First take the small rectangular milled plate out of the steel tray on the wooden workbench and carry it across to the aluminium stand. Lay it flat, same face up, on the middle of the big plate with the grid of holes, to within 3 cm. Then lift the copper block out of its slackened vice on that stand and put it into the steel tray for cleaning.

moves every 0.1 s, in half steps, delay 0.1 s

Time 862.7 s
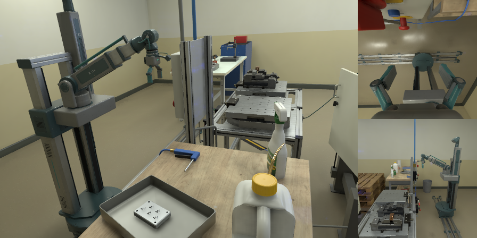C521 R462568581500600500458500409096e440522586

hold
R490506490
R474516475500502500500
R455528449500504500500
R440540421500504500500
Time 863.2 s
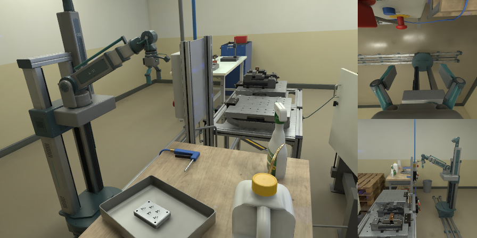C521 R459571577500600500458500409096e437524583

R441546397500506500500
R449548382500506500500
R466548374500506500500
R478548369499506501500
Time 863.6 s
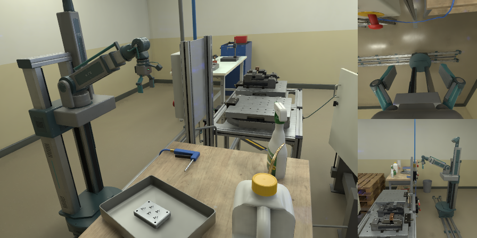C521 R450579558501600501455501411096e429531568

R491546364497506500500
R499544364497506500500
R506544363497506500500
R511542364499506501500
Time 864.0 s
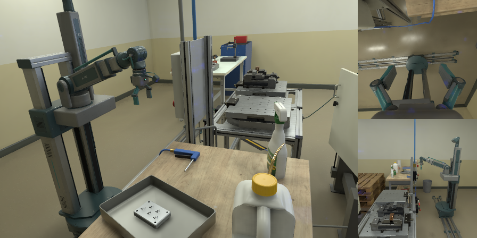C521 R449586536501600501452501413096e429537549

R515542362499506501500
R518538362497506500500
R518538362499506499500
R521536362499506499500
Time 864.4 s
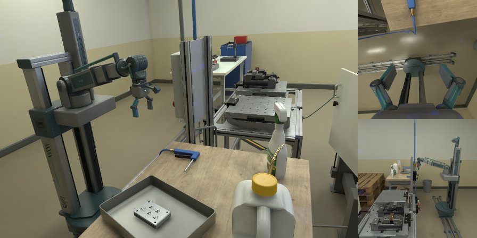C521 R452593512500600500448500414096e434542528

R521534362500506500500
R522534364499506501500
R523532362499506501500
R523532362497506500500
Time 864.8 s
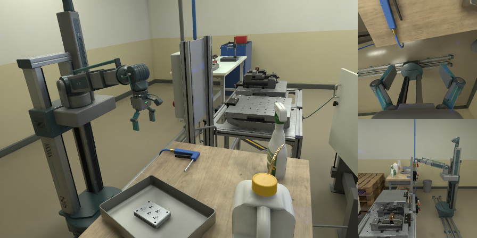C521 R455599492500600501446501416096e437546512

R523528362499506499500
R521528362499506499500
R521526362500508500500
R522524361
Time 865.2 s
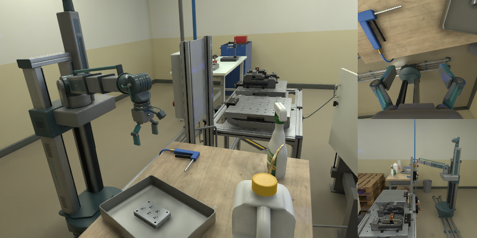C521 R460604465500600501442501418096e444550484

R521522359499506501500
R519520361497506500500
R516518361499506499500
R515516360499506499500
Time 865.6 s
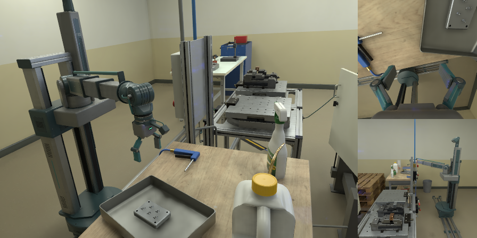C521 R463608441500600500439500420096e448553461

R513514358500506500500
R511512358499506501500
R509510365500506500500
R505506375500506500500
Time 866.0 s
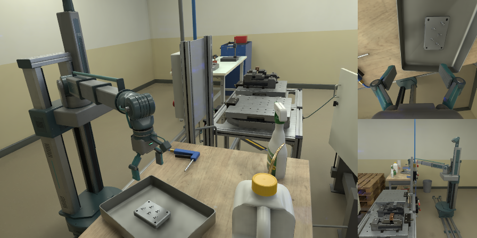C521 R465610417500600500437500423096e452555438

R503504395
R501502418497504500500
R499500446
R499500472
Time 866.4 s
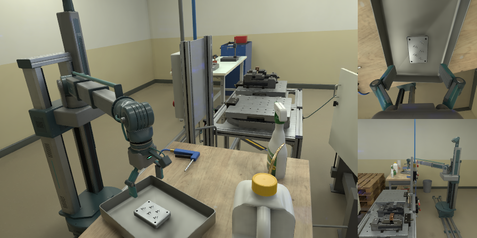C521 R466611402500600500435500424096e453555423

hold
R501500499500500500500
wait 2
R503524503
R504550504
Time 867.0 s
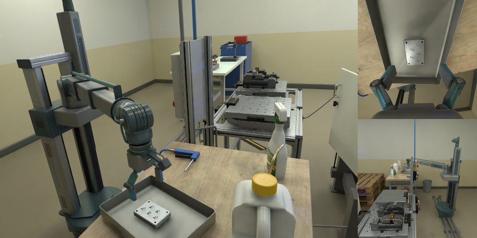C521 R466611401500600500435500424096e453556422

R506582508
R507596510
R506590508
R503576506
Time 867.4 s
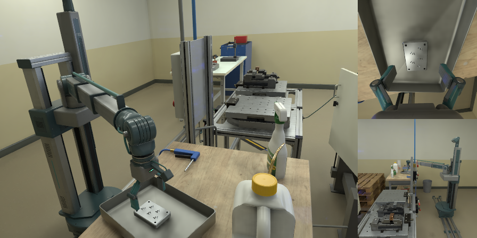C521 R467622402500600500435500424096e454566423

R500556503
R499540501
R500524500
hold
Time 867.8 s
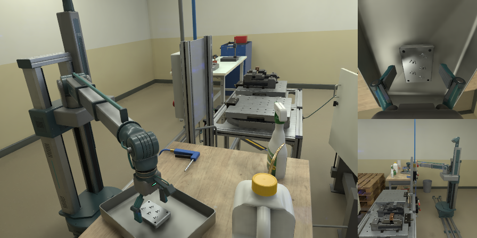C521 R467633403500600500435500424096e454576424

hold
hold
R500500500500500500460
R500500500500500500460
R500500500500500500460
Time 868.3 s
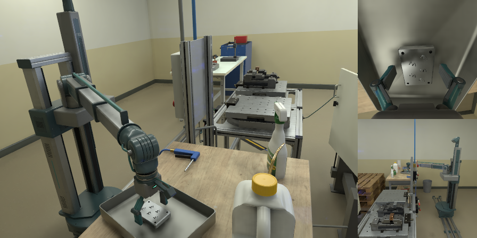C521 R467634402500600500435500424096e454577424

hold
R500500500500500500465
hold
hold
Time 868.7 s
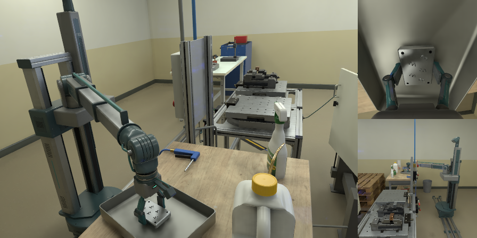C521 R467634402500600500435500424070e454577424

hold
R500498500
R500490500
R500478500
R500460500
R500444500
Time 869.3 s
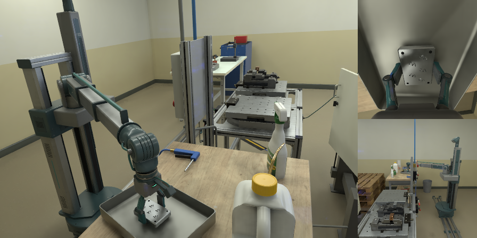C521 R467632402500600500435500424070e454574424

R500424500
R499412501
R500414500
R499430501
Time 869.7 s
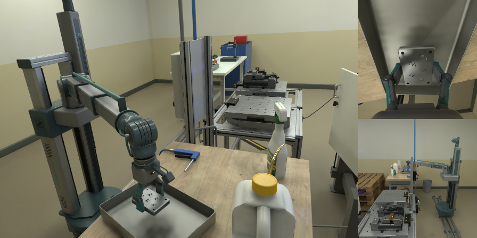C521 R467618402500600500435500424070e454562424

R500458500
R500478500
hold
hold
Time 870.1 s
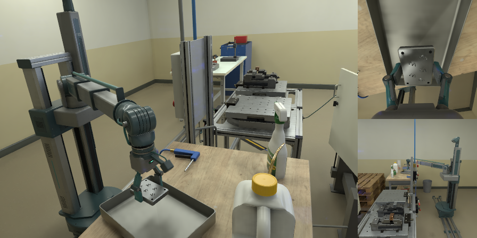C521 R467613402500600500435500424070e454558424

hold
R492498523501498499500
R483496547
R469494581500494500500
R462494607500494500500
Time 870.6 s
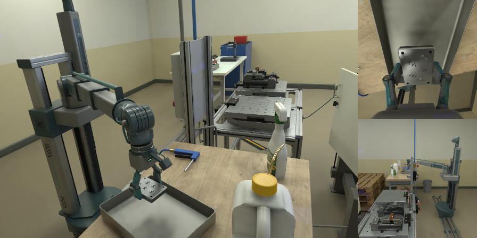C521 R465613409501600500436501423070e451557430

R456494621500492500500
R455494626501492501500
R454492627501492501500
R454492627501492501500
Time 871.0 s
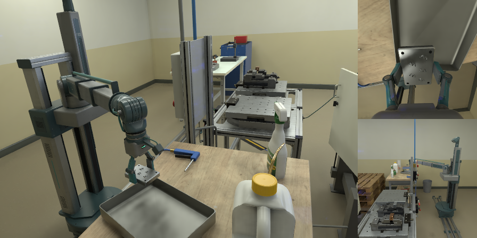C521 R457612430500600500439500421070e444557450

R455494628500492500500
R455494628500492500500
R455494626500492500500
R455494626501492501500
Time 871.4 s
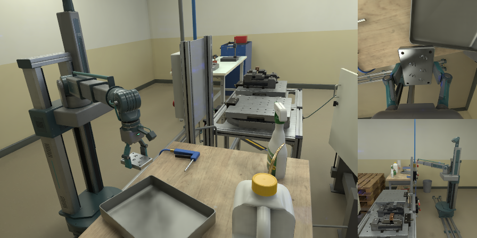C521 R449611451500600500443500418070e435557472

R455494626501492501500
R454494627500492500500
R454494627501492499500
R454494627501492499500
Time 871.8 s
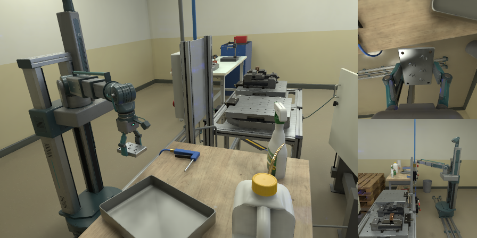C521 R441611473500600500447500415070e427556493

R455494628501492501500
R455494628501492501500
R454494627500492500500
R455494626500492500500
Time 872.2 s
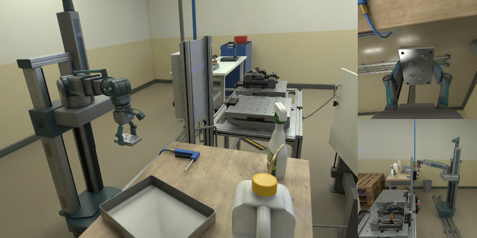C521 R433610495500600500451500413070e418556514

R455494626500492500500
R455494626501492501500
R458494617503492500500
R462494604501494499500
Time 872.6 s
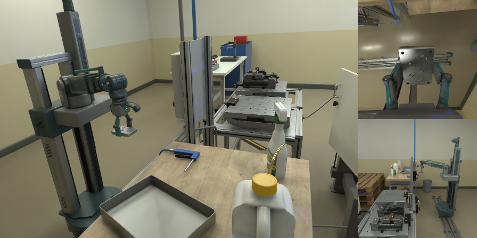C521 R427609514500600500455500411070e412556530

R470496584501494499500
R476496566
R485498539
R493498519
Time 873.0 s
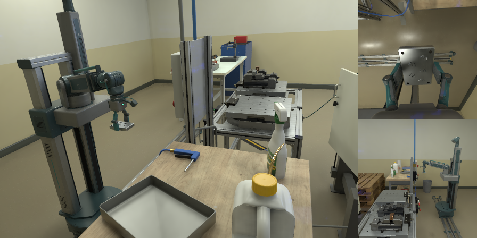C521 R421609528500600501458501409070e404556546

hold
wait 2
B500501500
B500505500
B500511500
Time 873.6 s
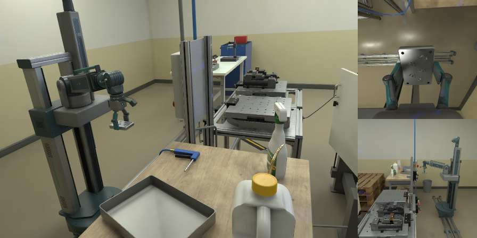C521 R421609529500600501458501409070e404556547

B500518500
B500524500
B500529500
B500534500
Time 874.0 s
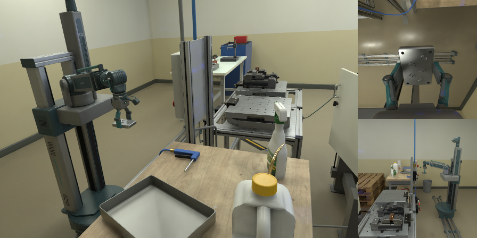C521 R425609537500600501458501409070e408556556

B500539499
B500544499
B501549500
B501553500
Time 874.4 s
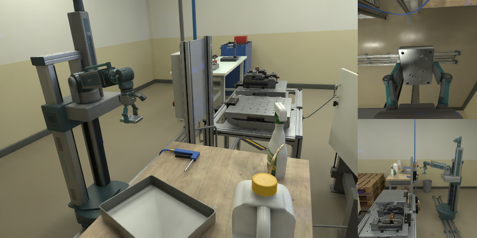C521 R432609553500600501458501409070e416556573

B500557500
B500560499
B500564499
B500567500
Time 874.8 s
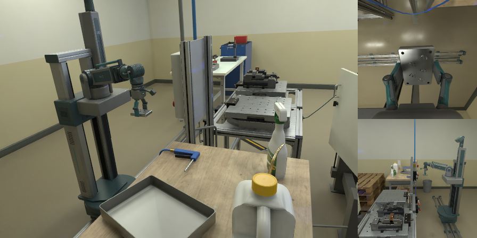C521 R441609573500600501458501409070e424556590

B500569500
B500570499
B500572499
B500573500
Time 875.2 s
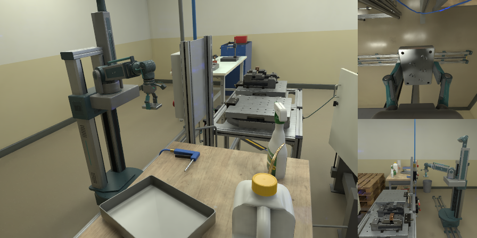C521 R455609603500600501457501410070e440556624

B500574500
B500574499
B500573499
B500572500
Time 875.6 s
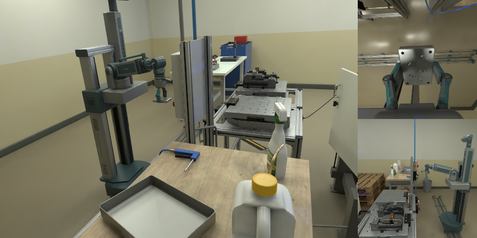C521 R469609632500600501457501410070e453556653

B500571500
B500569499
B500566499
B499563500
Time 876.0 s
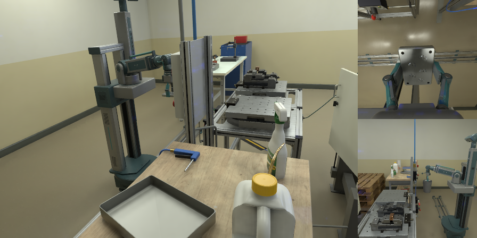C521 R480609657500600501457501410070e463556674

B499561500
B500557499
B500553499
B500548500
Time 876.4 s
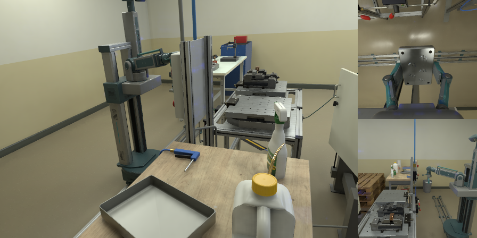C521 R492609684500600501457501410070e476556703

B500544500
B500539500
B500534500
B499529500
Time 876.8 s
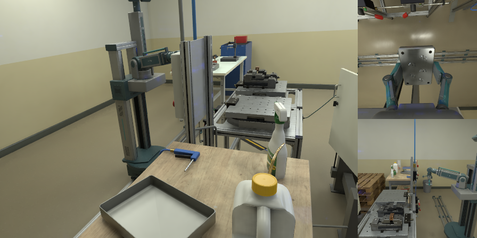C521 R500609700500600501457501410070e484556719

B500523500
B501517500
B500511500
B499505500
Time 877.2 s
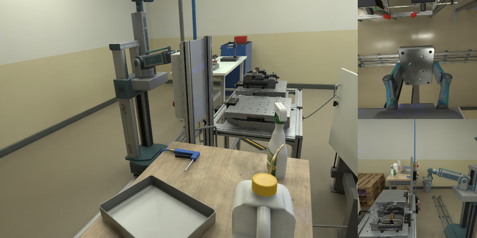C521 R504609709500600501457501410070e487556726

hold
hold
hold
hold
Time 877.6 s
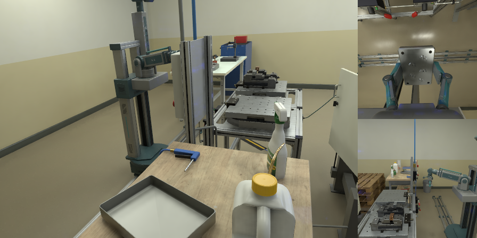C521 R504609709500600501457501410070e487556727

hold
hold
R524500492
R549504483
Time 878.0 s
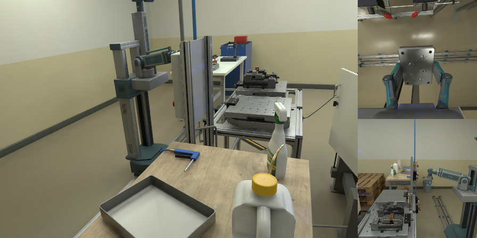C521 R504609709500600501457501410070e487556726

R584508470
R609512460
R625512456
R630512456
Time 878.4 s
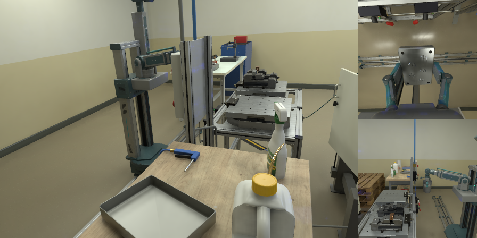C521 R516610705500600501457501410070e498557722

R632512454
R632514454
R632514454
R630514456
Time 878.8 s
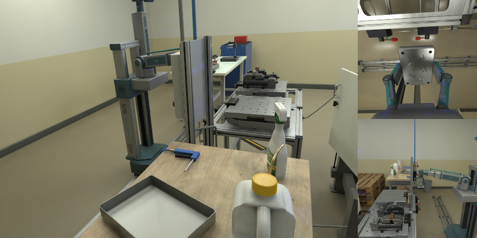C521 R538613697500600501457501410070e519558713

R630512456
R632512454
R632512454499498499500
R632512454
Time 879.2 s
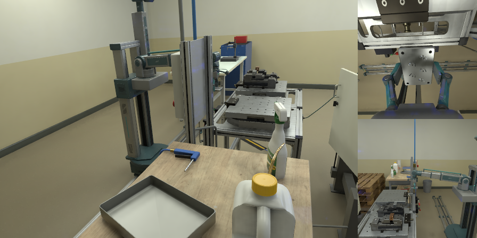C521 R564616689500600501457501410070e546561702

R630514456
R632514454
R630514453
R630512453
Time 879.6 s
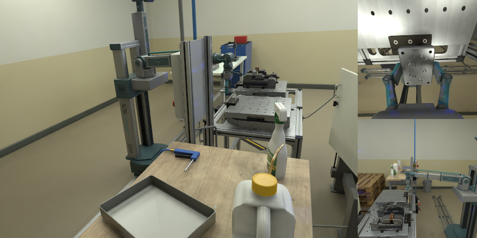C521 R586618681500600500458500409070e568563694

R630512456
R630512456
R632514454
R629514454
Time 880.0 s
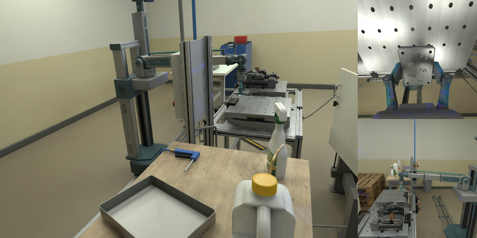C521 R608621673500600500458500409070e590565686

R619518459
R605524465
R574534474
R546538483
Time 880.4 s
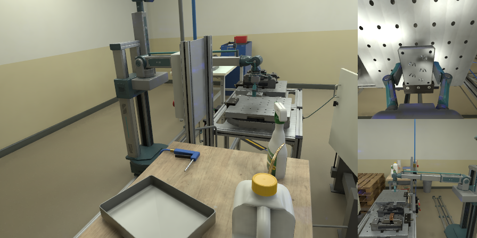C521 R629625667500600500458500409070e609569679

R522528491
hold
hold
hold
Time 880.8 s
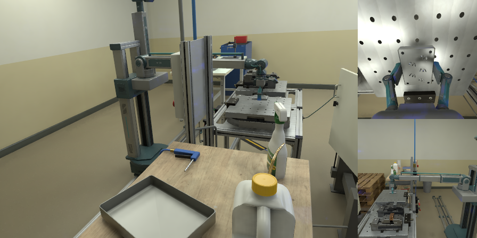C521 R633629665500600500458500409070e611572678

hold
R499518501
R499536501499500501500
R499544501
R500540500
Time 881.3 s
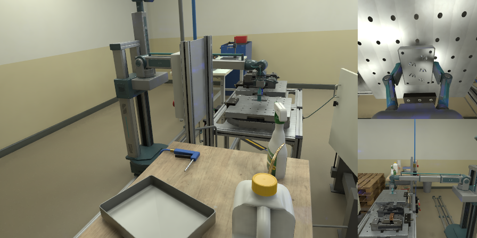C521 R633633665500600500458500409070e611577678

R500530500
R499522501
R499516501
R499510501
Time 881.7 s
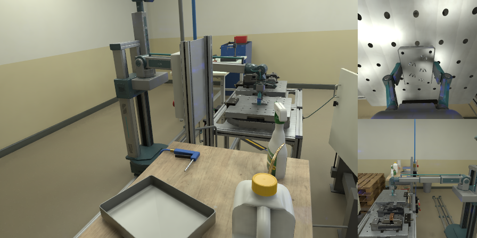C521 R633639665500600500458500409070e611581678

hold
R500502500
hold
hold
R500498500
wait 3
R500500500500500500526
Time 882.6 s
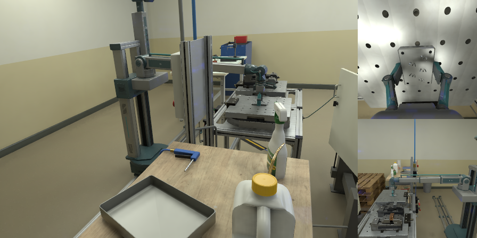C521 R633639665500600500458500409070e611581678

hold
hold
hold
hold
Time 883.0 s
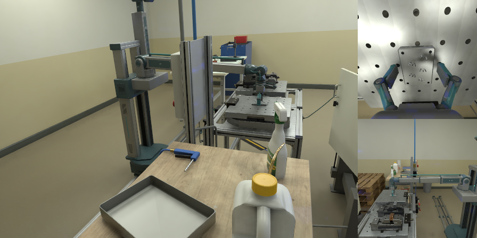C521 R633639665500600500458500409096e611581678

hold
R500494500
R500476500
R500450503
R503422511
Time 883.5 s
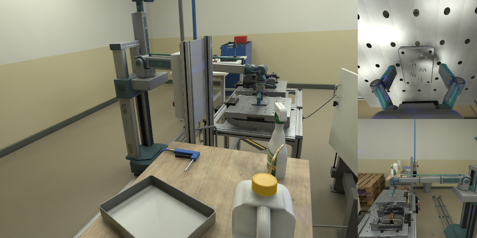C521 R633637665500600500458500409096e611578679

R509406531
R517404563
R525412593
R531420612
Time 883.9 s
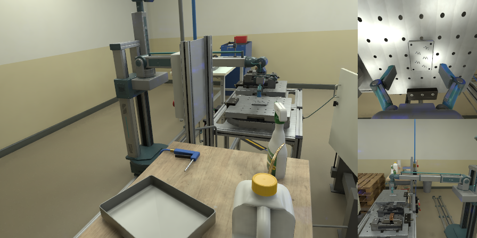C521 R634622672500600500458500409096e613564687

R531428618
R534432621500498500500
R533436622
R534438624
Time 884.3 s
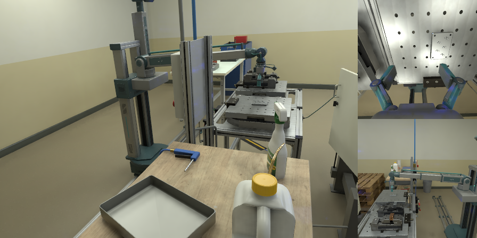C521 R640610692500600499458499409096e618553705

R534440626
R534446629
R534450629
R536456631
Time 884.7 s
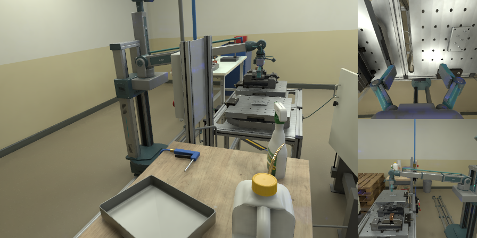C521 R646599714500600499458499409096e623545725

R537462632
R537468635
R537474635
R536482636
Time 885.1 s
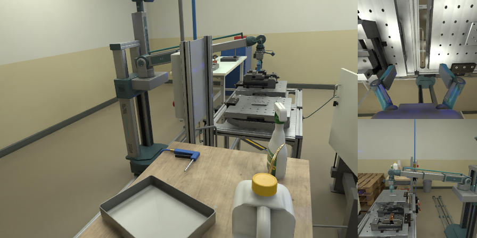C521 R652593736500600499458499409096e628539745

R536490636
R537496638
R537498638
R539500639
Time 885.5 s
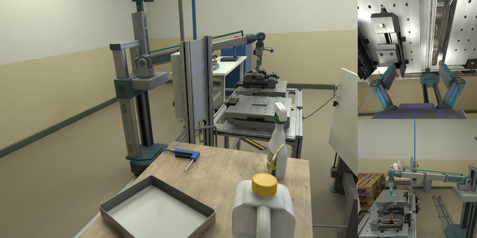C521 R658591760500600499458499409096e634538766

R537500638
R537500638
R537500638
R537500638
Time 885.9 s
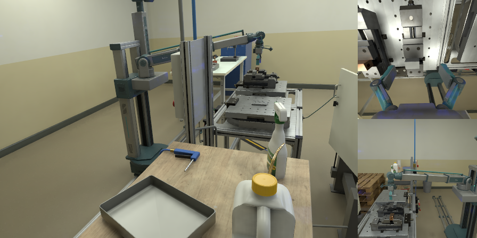C521 R664591783500600499458499409096e640538787

R537500638
R537500638
R537500635
R534500626
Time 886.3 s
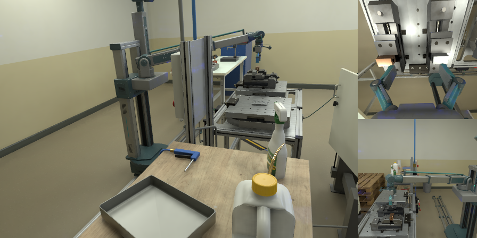C521 R670591807500600499458499409096e647538809

R530500608
R523500586
R516500562
R508500535
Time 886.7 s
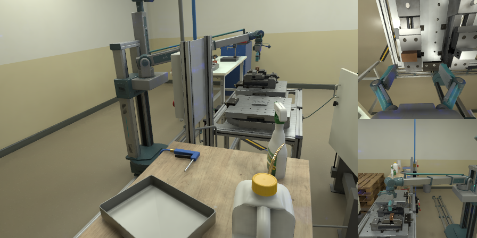C521 R675591825500600499458499409096e651538823

hold
hold
hold
R503516500
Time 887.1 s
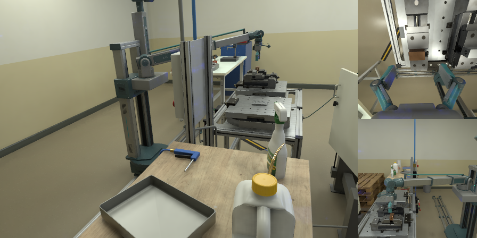C521 R676591828500600500458500409096e651538825

R503534500
R503558500503498500500
R503570500
R501568499
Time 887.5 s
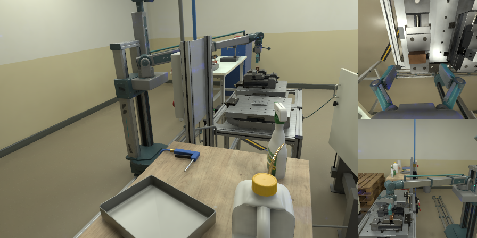C521 R676597828500600500459500409096e652542825

R500556500500498500500
R500540500
R500530500
hold
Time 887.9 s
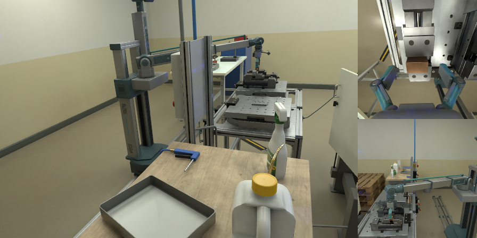C521 R676607828500600501460500408096e652552824

R500508500
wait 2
R500500500500500500460
R500500500500500500460
R500500500500500500460
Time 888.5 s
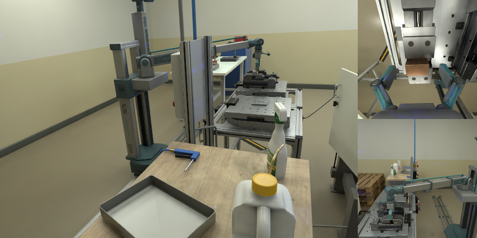C521 R676608828500600500460500408096e652553824

hold
R500500500500500500460
R500500500500500500460
hold
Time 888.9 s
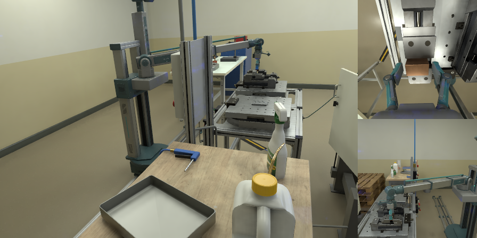C521 R676608828500600500460500408054e652553824

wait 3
R500496500
R500488500
R500476500
R500462500
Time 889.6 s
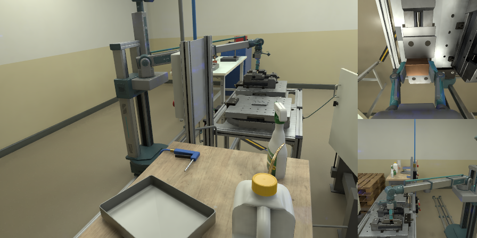C521 R677608828500600500460500408050e652552824

R500446500
R500430500
R500424500
R499428499
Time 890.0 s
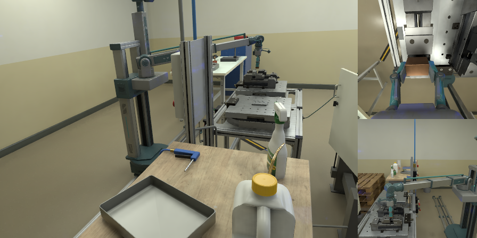C521 R677601828500600500460500408050e652546824

R499448499
R500472500
hold
hold
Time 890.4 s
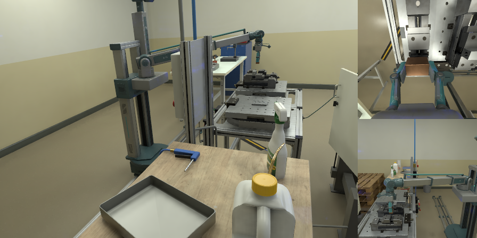C521 R677591828500600500460500408050e652538824

hold
R478496488
R455496471
R422496451
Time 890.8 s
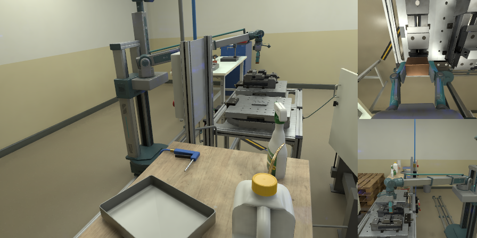C521 R675591827500600500460500408050e651538824

R399496437
R387498431
R382498427
R381498425
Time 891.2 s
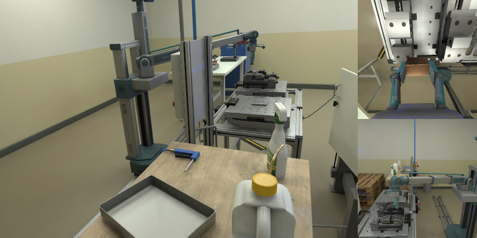C521 R656591815500600501460501408050e631538812

R382496427
R382496427
R382496427499502501500
R381498425
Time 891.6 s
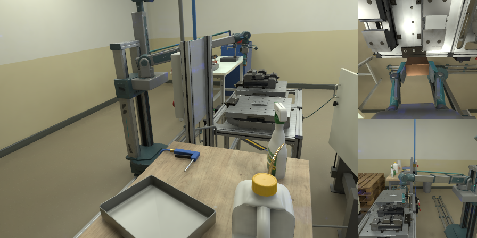C521 R636591802500600501460501408050e611538801

R381498425
R379498427500500500500
R382498427
R381498428
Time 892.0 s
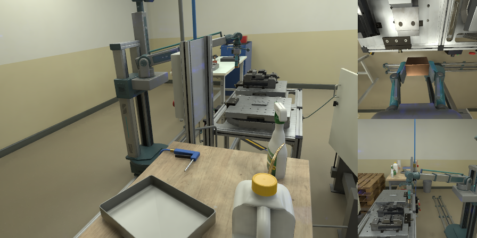C521 R616591789500600500459501409050e591539790

R382500427
R382506427
R382512427
R382516427
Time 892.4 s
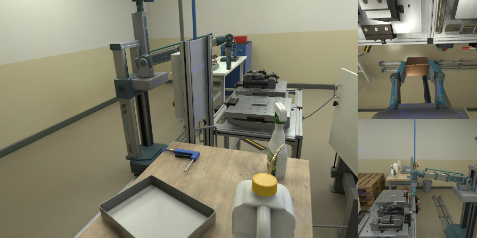C521 R598592778500600501459501409050e576540781

R384518428
R382518427499502501500
R384518428
R384518428
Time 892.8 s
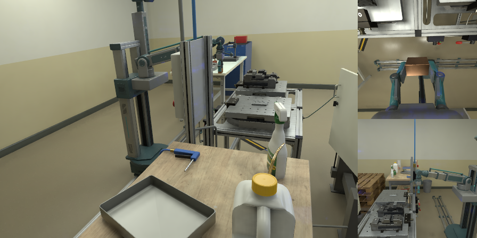C521 R576596764500600500459500409050e552544768

R384518428
R382518427
R382518427
R382518427
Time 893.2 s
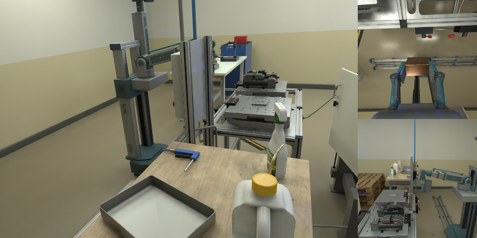C521 R556599751500600500459500409050e533547759

R382518429
R382520429
R385518429499502499500
R392518433
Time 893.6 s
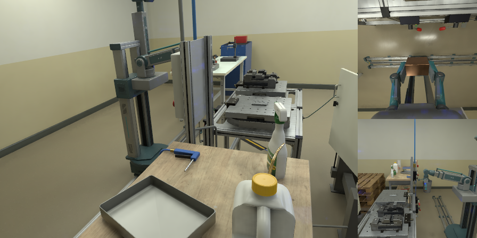C521 R538602740500600500459500409050e518550752

R404514439
R422512451499500501500
R440508462
R464504477
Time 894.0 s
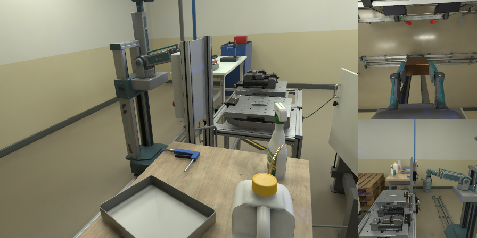C521 R521606730501600500458500409050e501553743

hold
hold
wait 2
B500499500
B500495500
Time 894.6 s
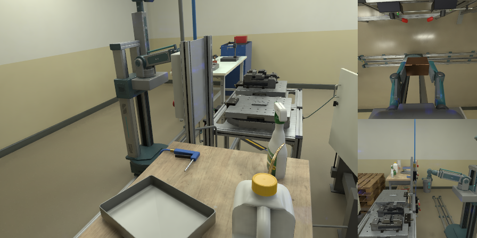C521 R519606728500600500458500409050e499554742

B500489500
B500483500
B501477500
B501472501
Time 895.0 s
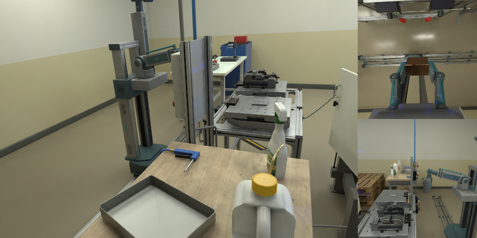C521 R517606723500600500458500409050e496554736

B500467501
B500462500
B500457500
B500452501
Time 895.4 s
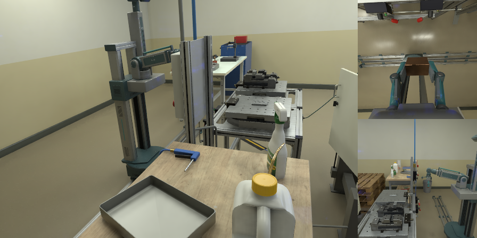C521 R511606710500600500458500409050e489554721

B500448501
B500444501
B500441500
B500438500
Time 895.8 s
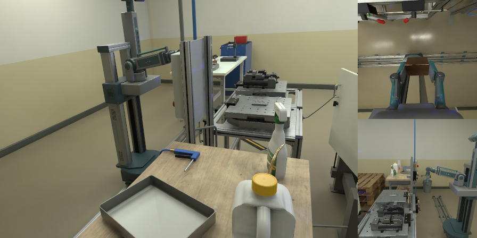C521 R501606689500600500458500409050e479554700

B500435501
B500432501
B500429501
B500428501
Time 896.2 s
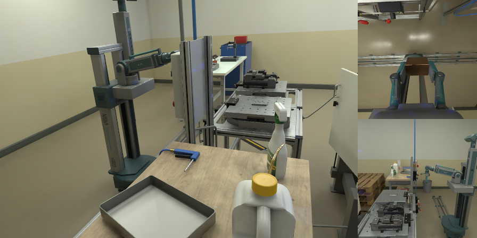C521 R489606663500600500458500409050e467554673

B500427501
B500427501
B500426501
B500426501
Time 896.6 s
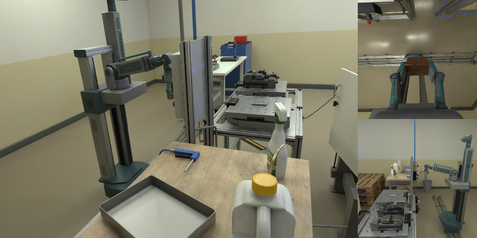C521 R476606634500600500459500409050e454554644

B500427501
B499428501
B499429501
B500431501
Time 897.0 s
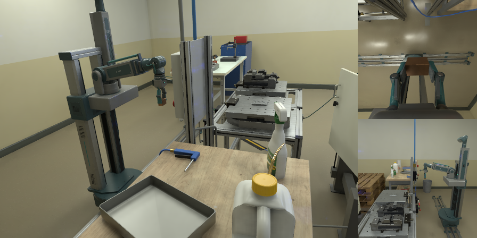C521 R463606606500600500459500409050e441554616

B500434501
B499437500
B499440500
B500443501
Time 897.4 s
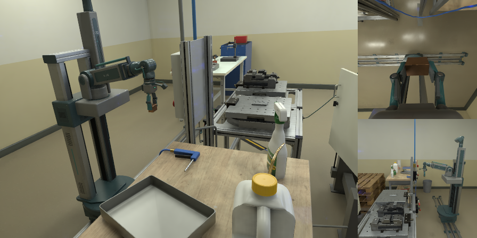C521 R451606580500600500459500409050e429554590

B500447501
B499451501
B499456500
B500461500
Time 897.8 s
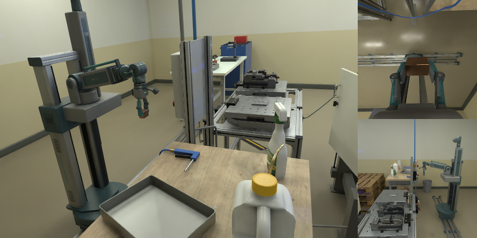C521 R441606559500600500459500409050e420554571

B500465501
B500470501
B500476500
B499482500
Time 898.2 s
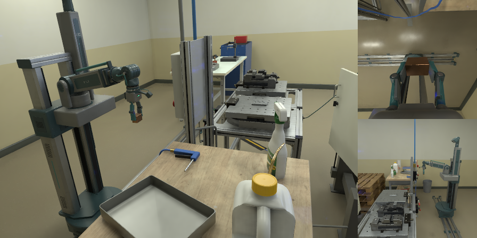C521 R436606547500600500460500409050e416554561

B499488500
B500493500
hold
hold
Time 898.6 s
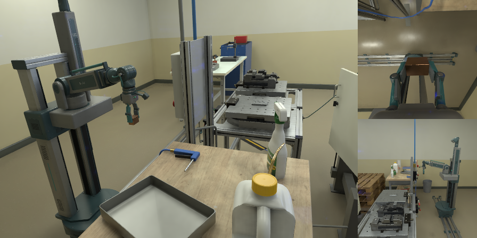C521 R434606542500600500460500409050e413554556

hold
hold
hold
R505498477
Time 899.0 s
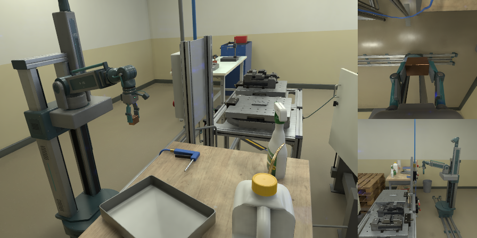C521 R434606542500600500460500409050e413554556

R511500450
R522500413
R528502386
R532502370
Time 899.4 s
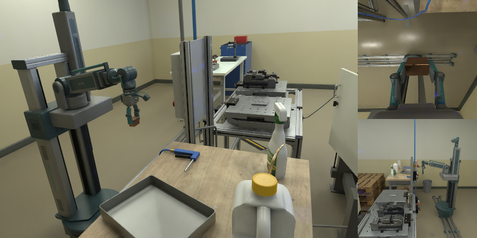C521 R436606533500600500460500409050e417554545

R533502366
R535502365
R535502365
R533502363
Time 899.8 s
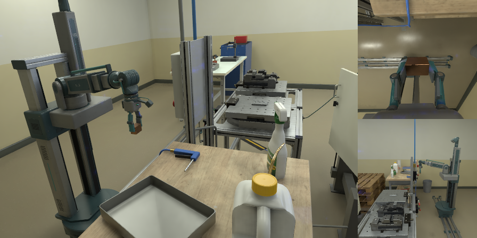C521 R442607510500600500460500409050e425554524

R532502365
R532502365500502500500
R533502366
R535502365
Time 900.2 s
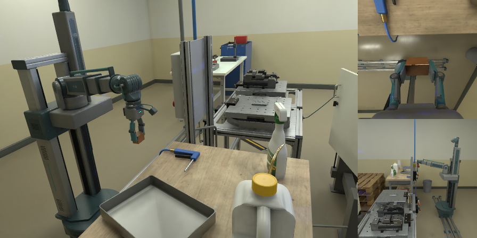C521 R448608487500600501459501409050e432554502

R533502363
R533502363
R532502365
R533502366
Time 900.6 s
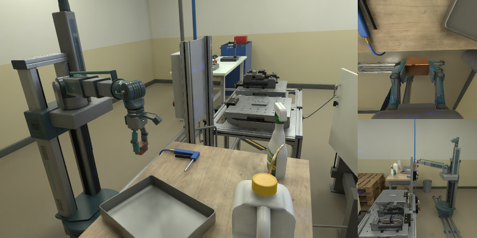C521 R454609464500600501459501409050e439555480

R533502366
R535502365
R535502365
R535502365
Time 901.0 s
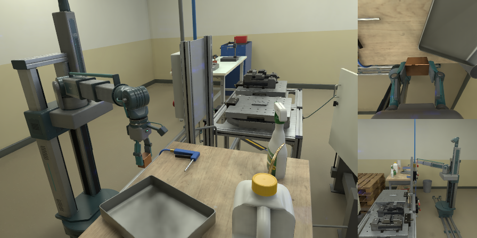C521 R460610441500600501459501409050e446555457

R533502366
R532502365
R533504366499502499500
R532520373
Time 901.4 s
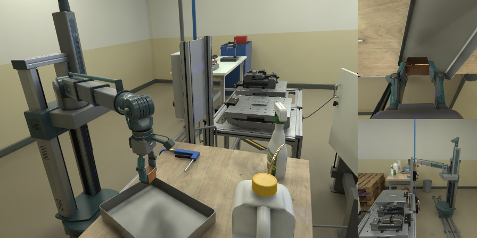C521 R466611418500600501459501409050e452556435

R527538388
R518560423
R510572460499500501500
R504566487
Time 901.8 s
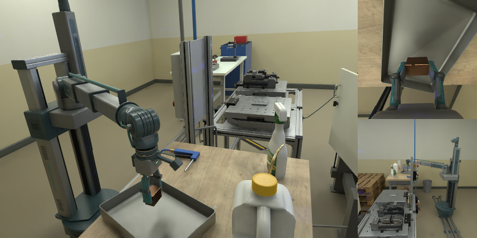C521 R470618400500600500458501409050e456564420

R501554499
R499540501
R499528501
R500518500
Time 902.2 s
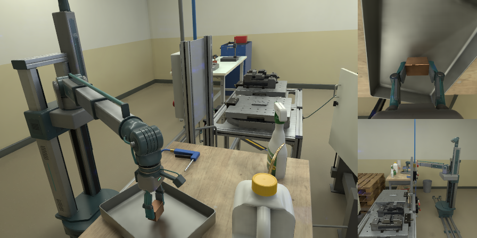C521 R470628399500600500458500409050e457571420

R500512500
R500506500
hold
hold
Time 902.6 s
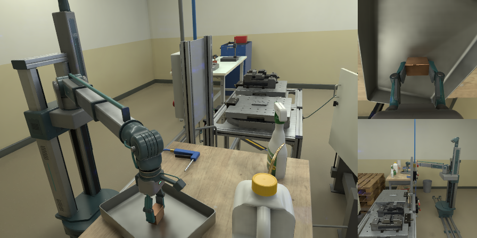C521 R470630399500600500458500409050e457573420

R500498500
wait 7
R500500500500500500537
hold
hold
hold
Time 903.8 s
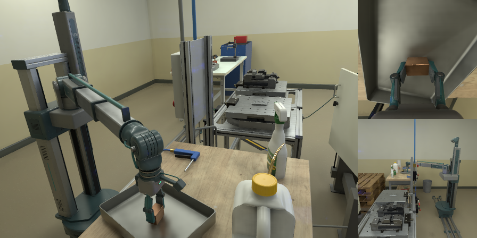C521 R470630399500600500458500409053e457573420

hold
hold
hold
hold
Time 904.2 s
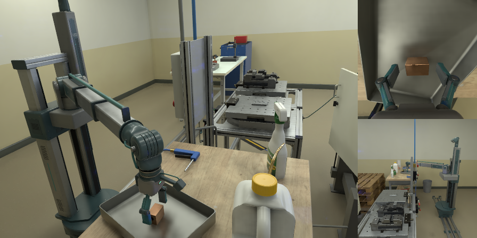C521 R470630399500600500458500409087e457573420

R500496500
R500482500
R500462503
R500432503
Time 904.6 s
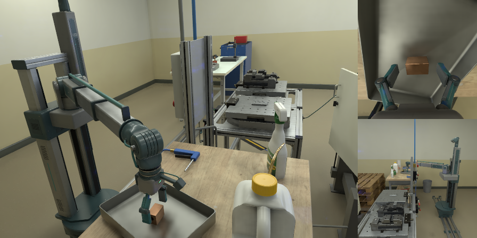C521 R470627399500600500458500409087e457570420

R501408501
R500386500
R500380500
R500390500
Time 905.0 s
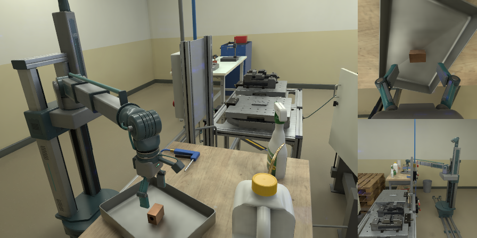C521 R470612399500600500458500409087e457560420

R500410500
R500446500
R500474500
hold
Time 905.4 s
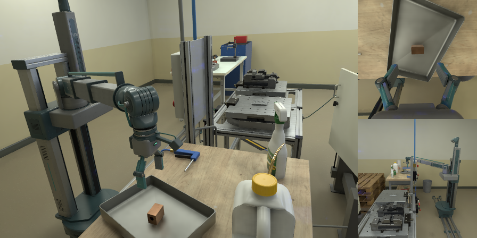C521 R470598399500600500458500409087e457544420

hold
hold
hold
hold
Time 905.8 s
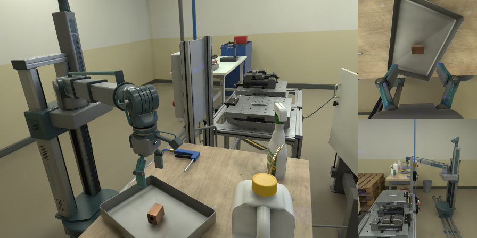C521 R470598399500600500458500409087e457544420

hold
hold
hold
hold
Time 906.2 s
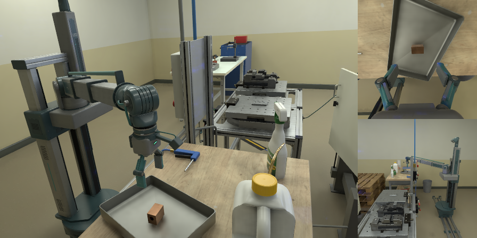C521 R470598399500600500458500409087e457544420

done
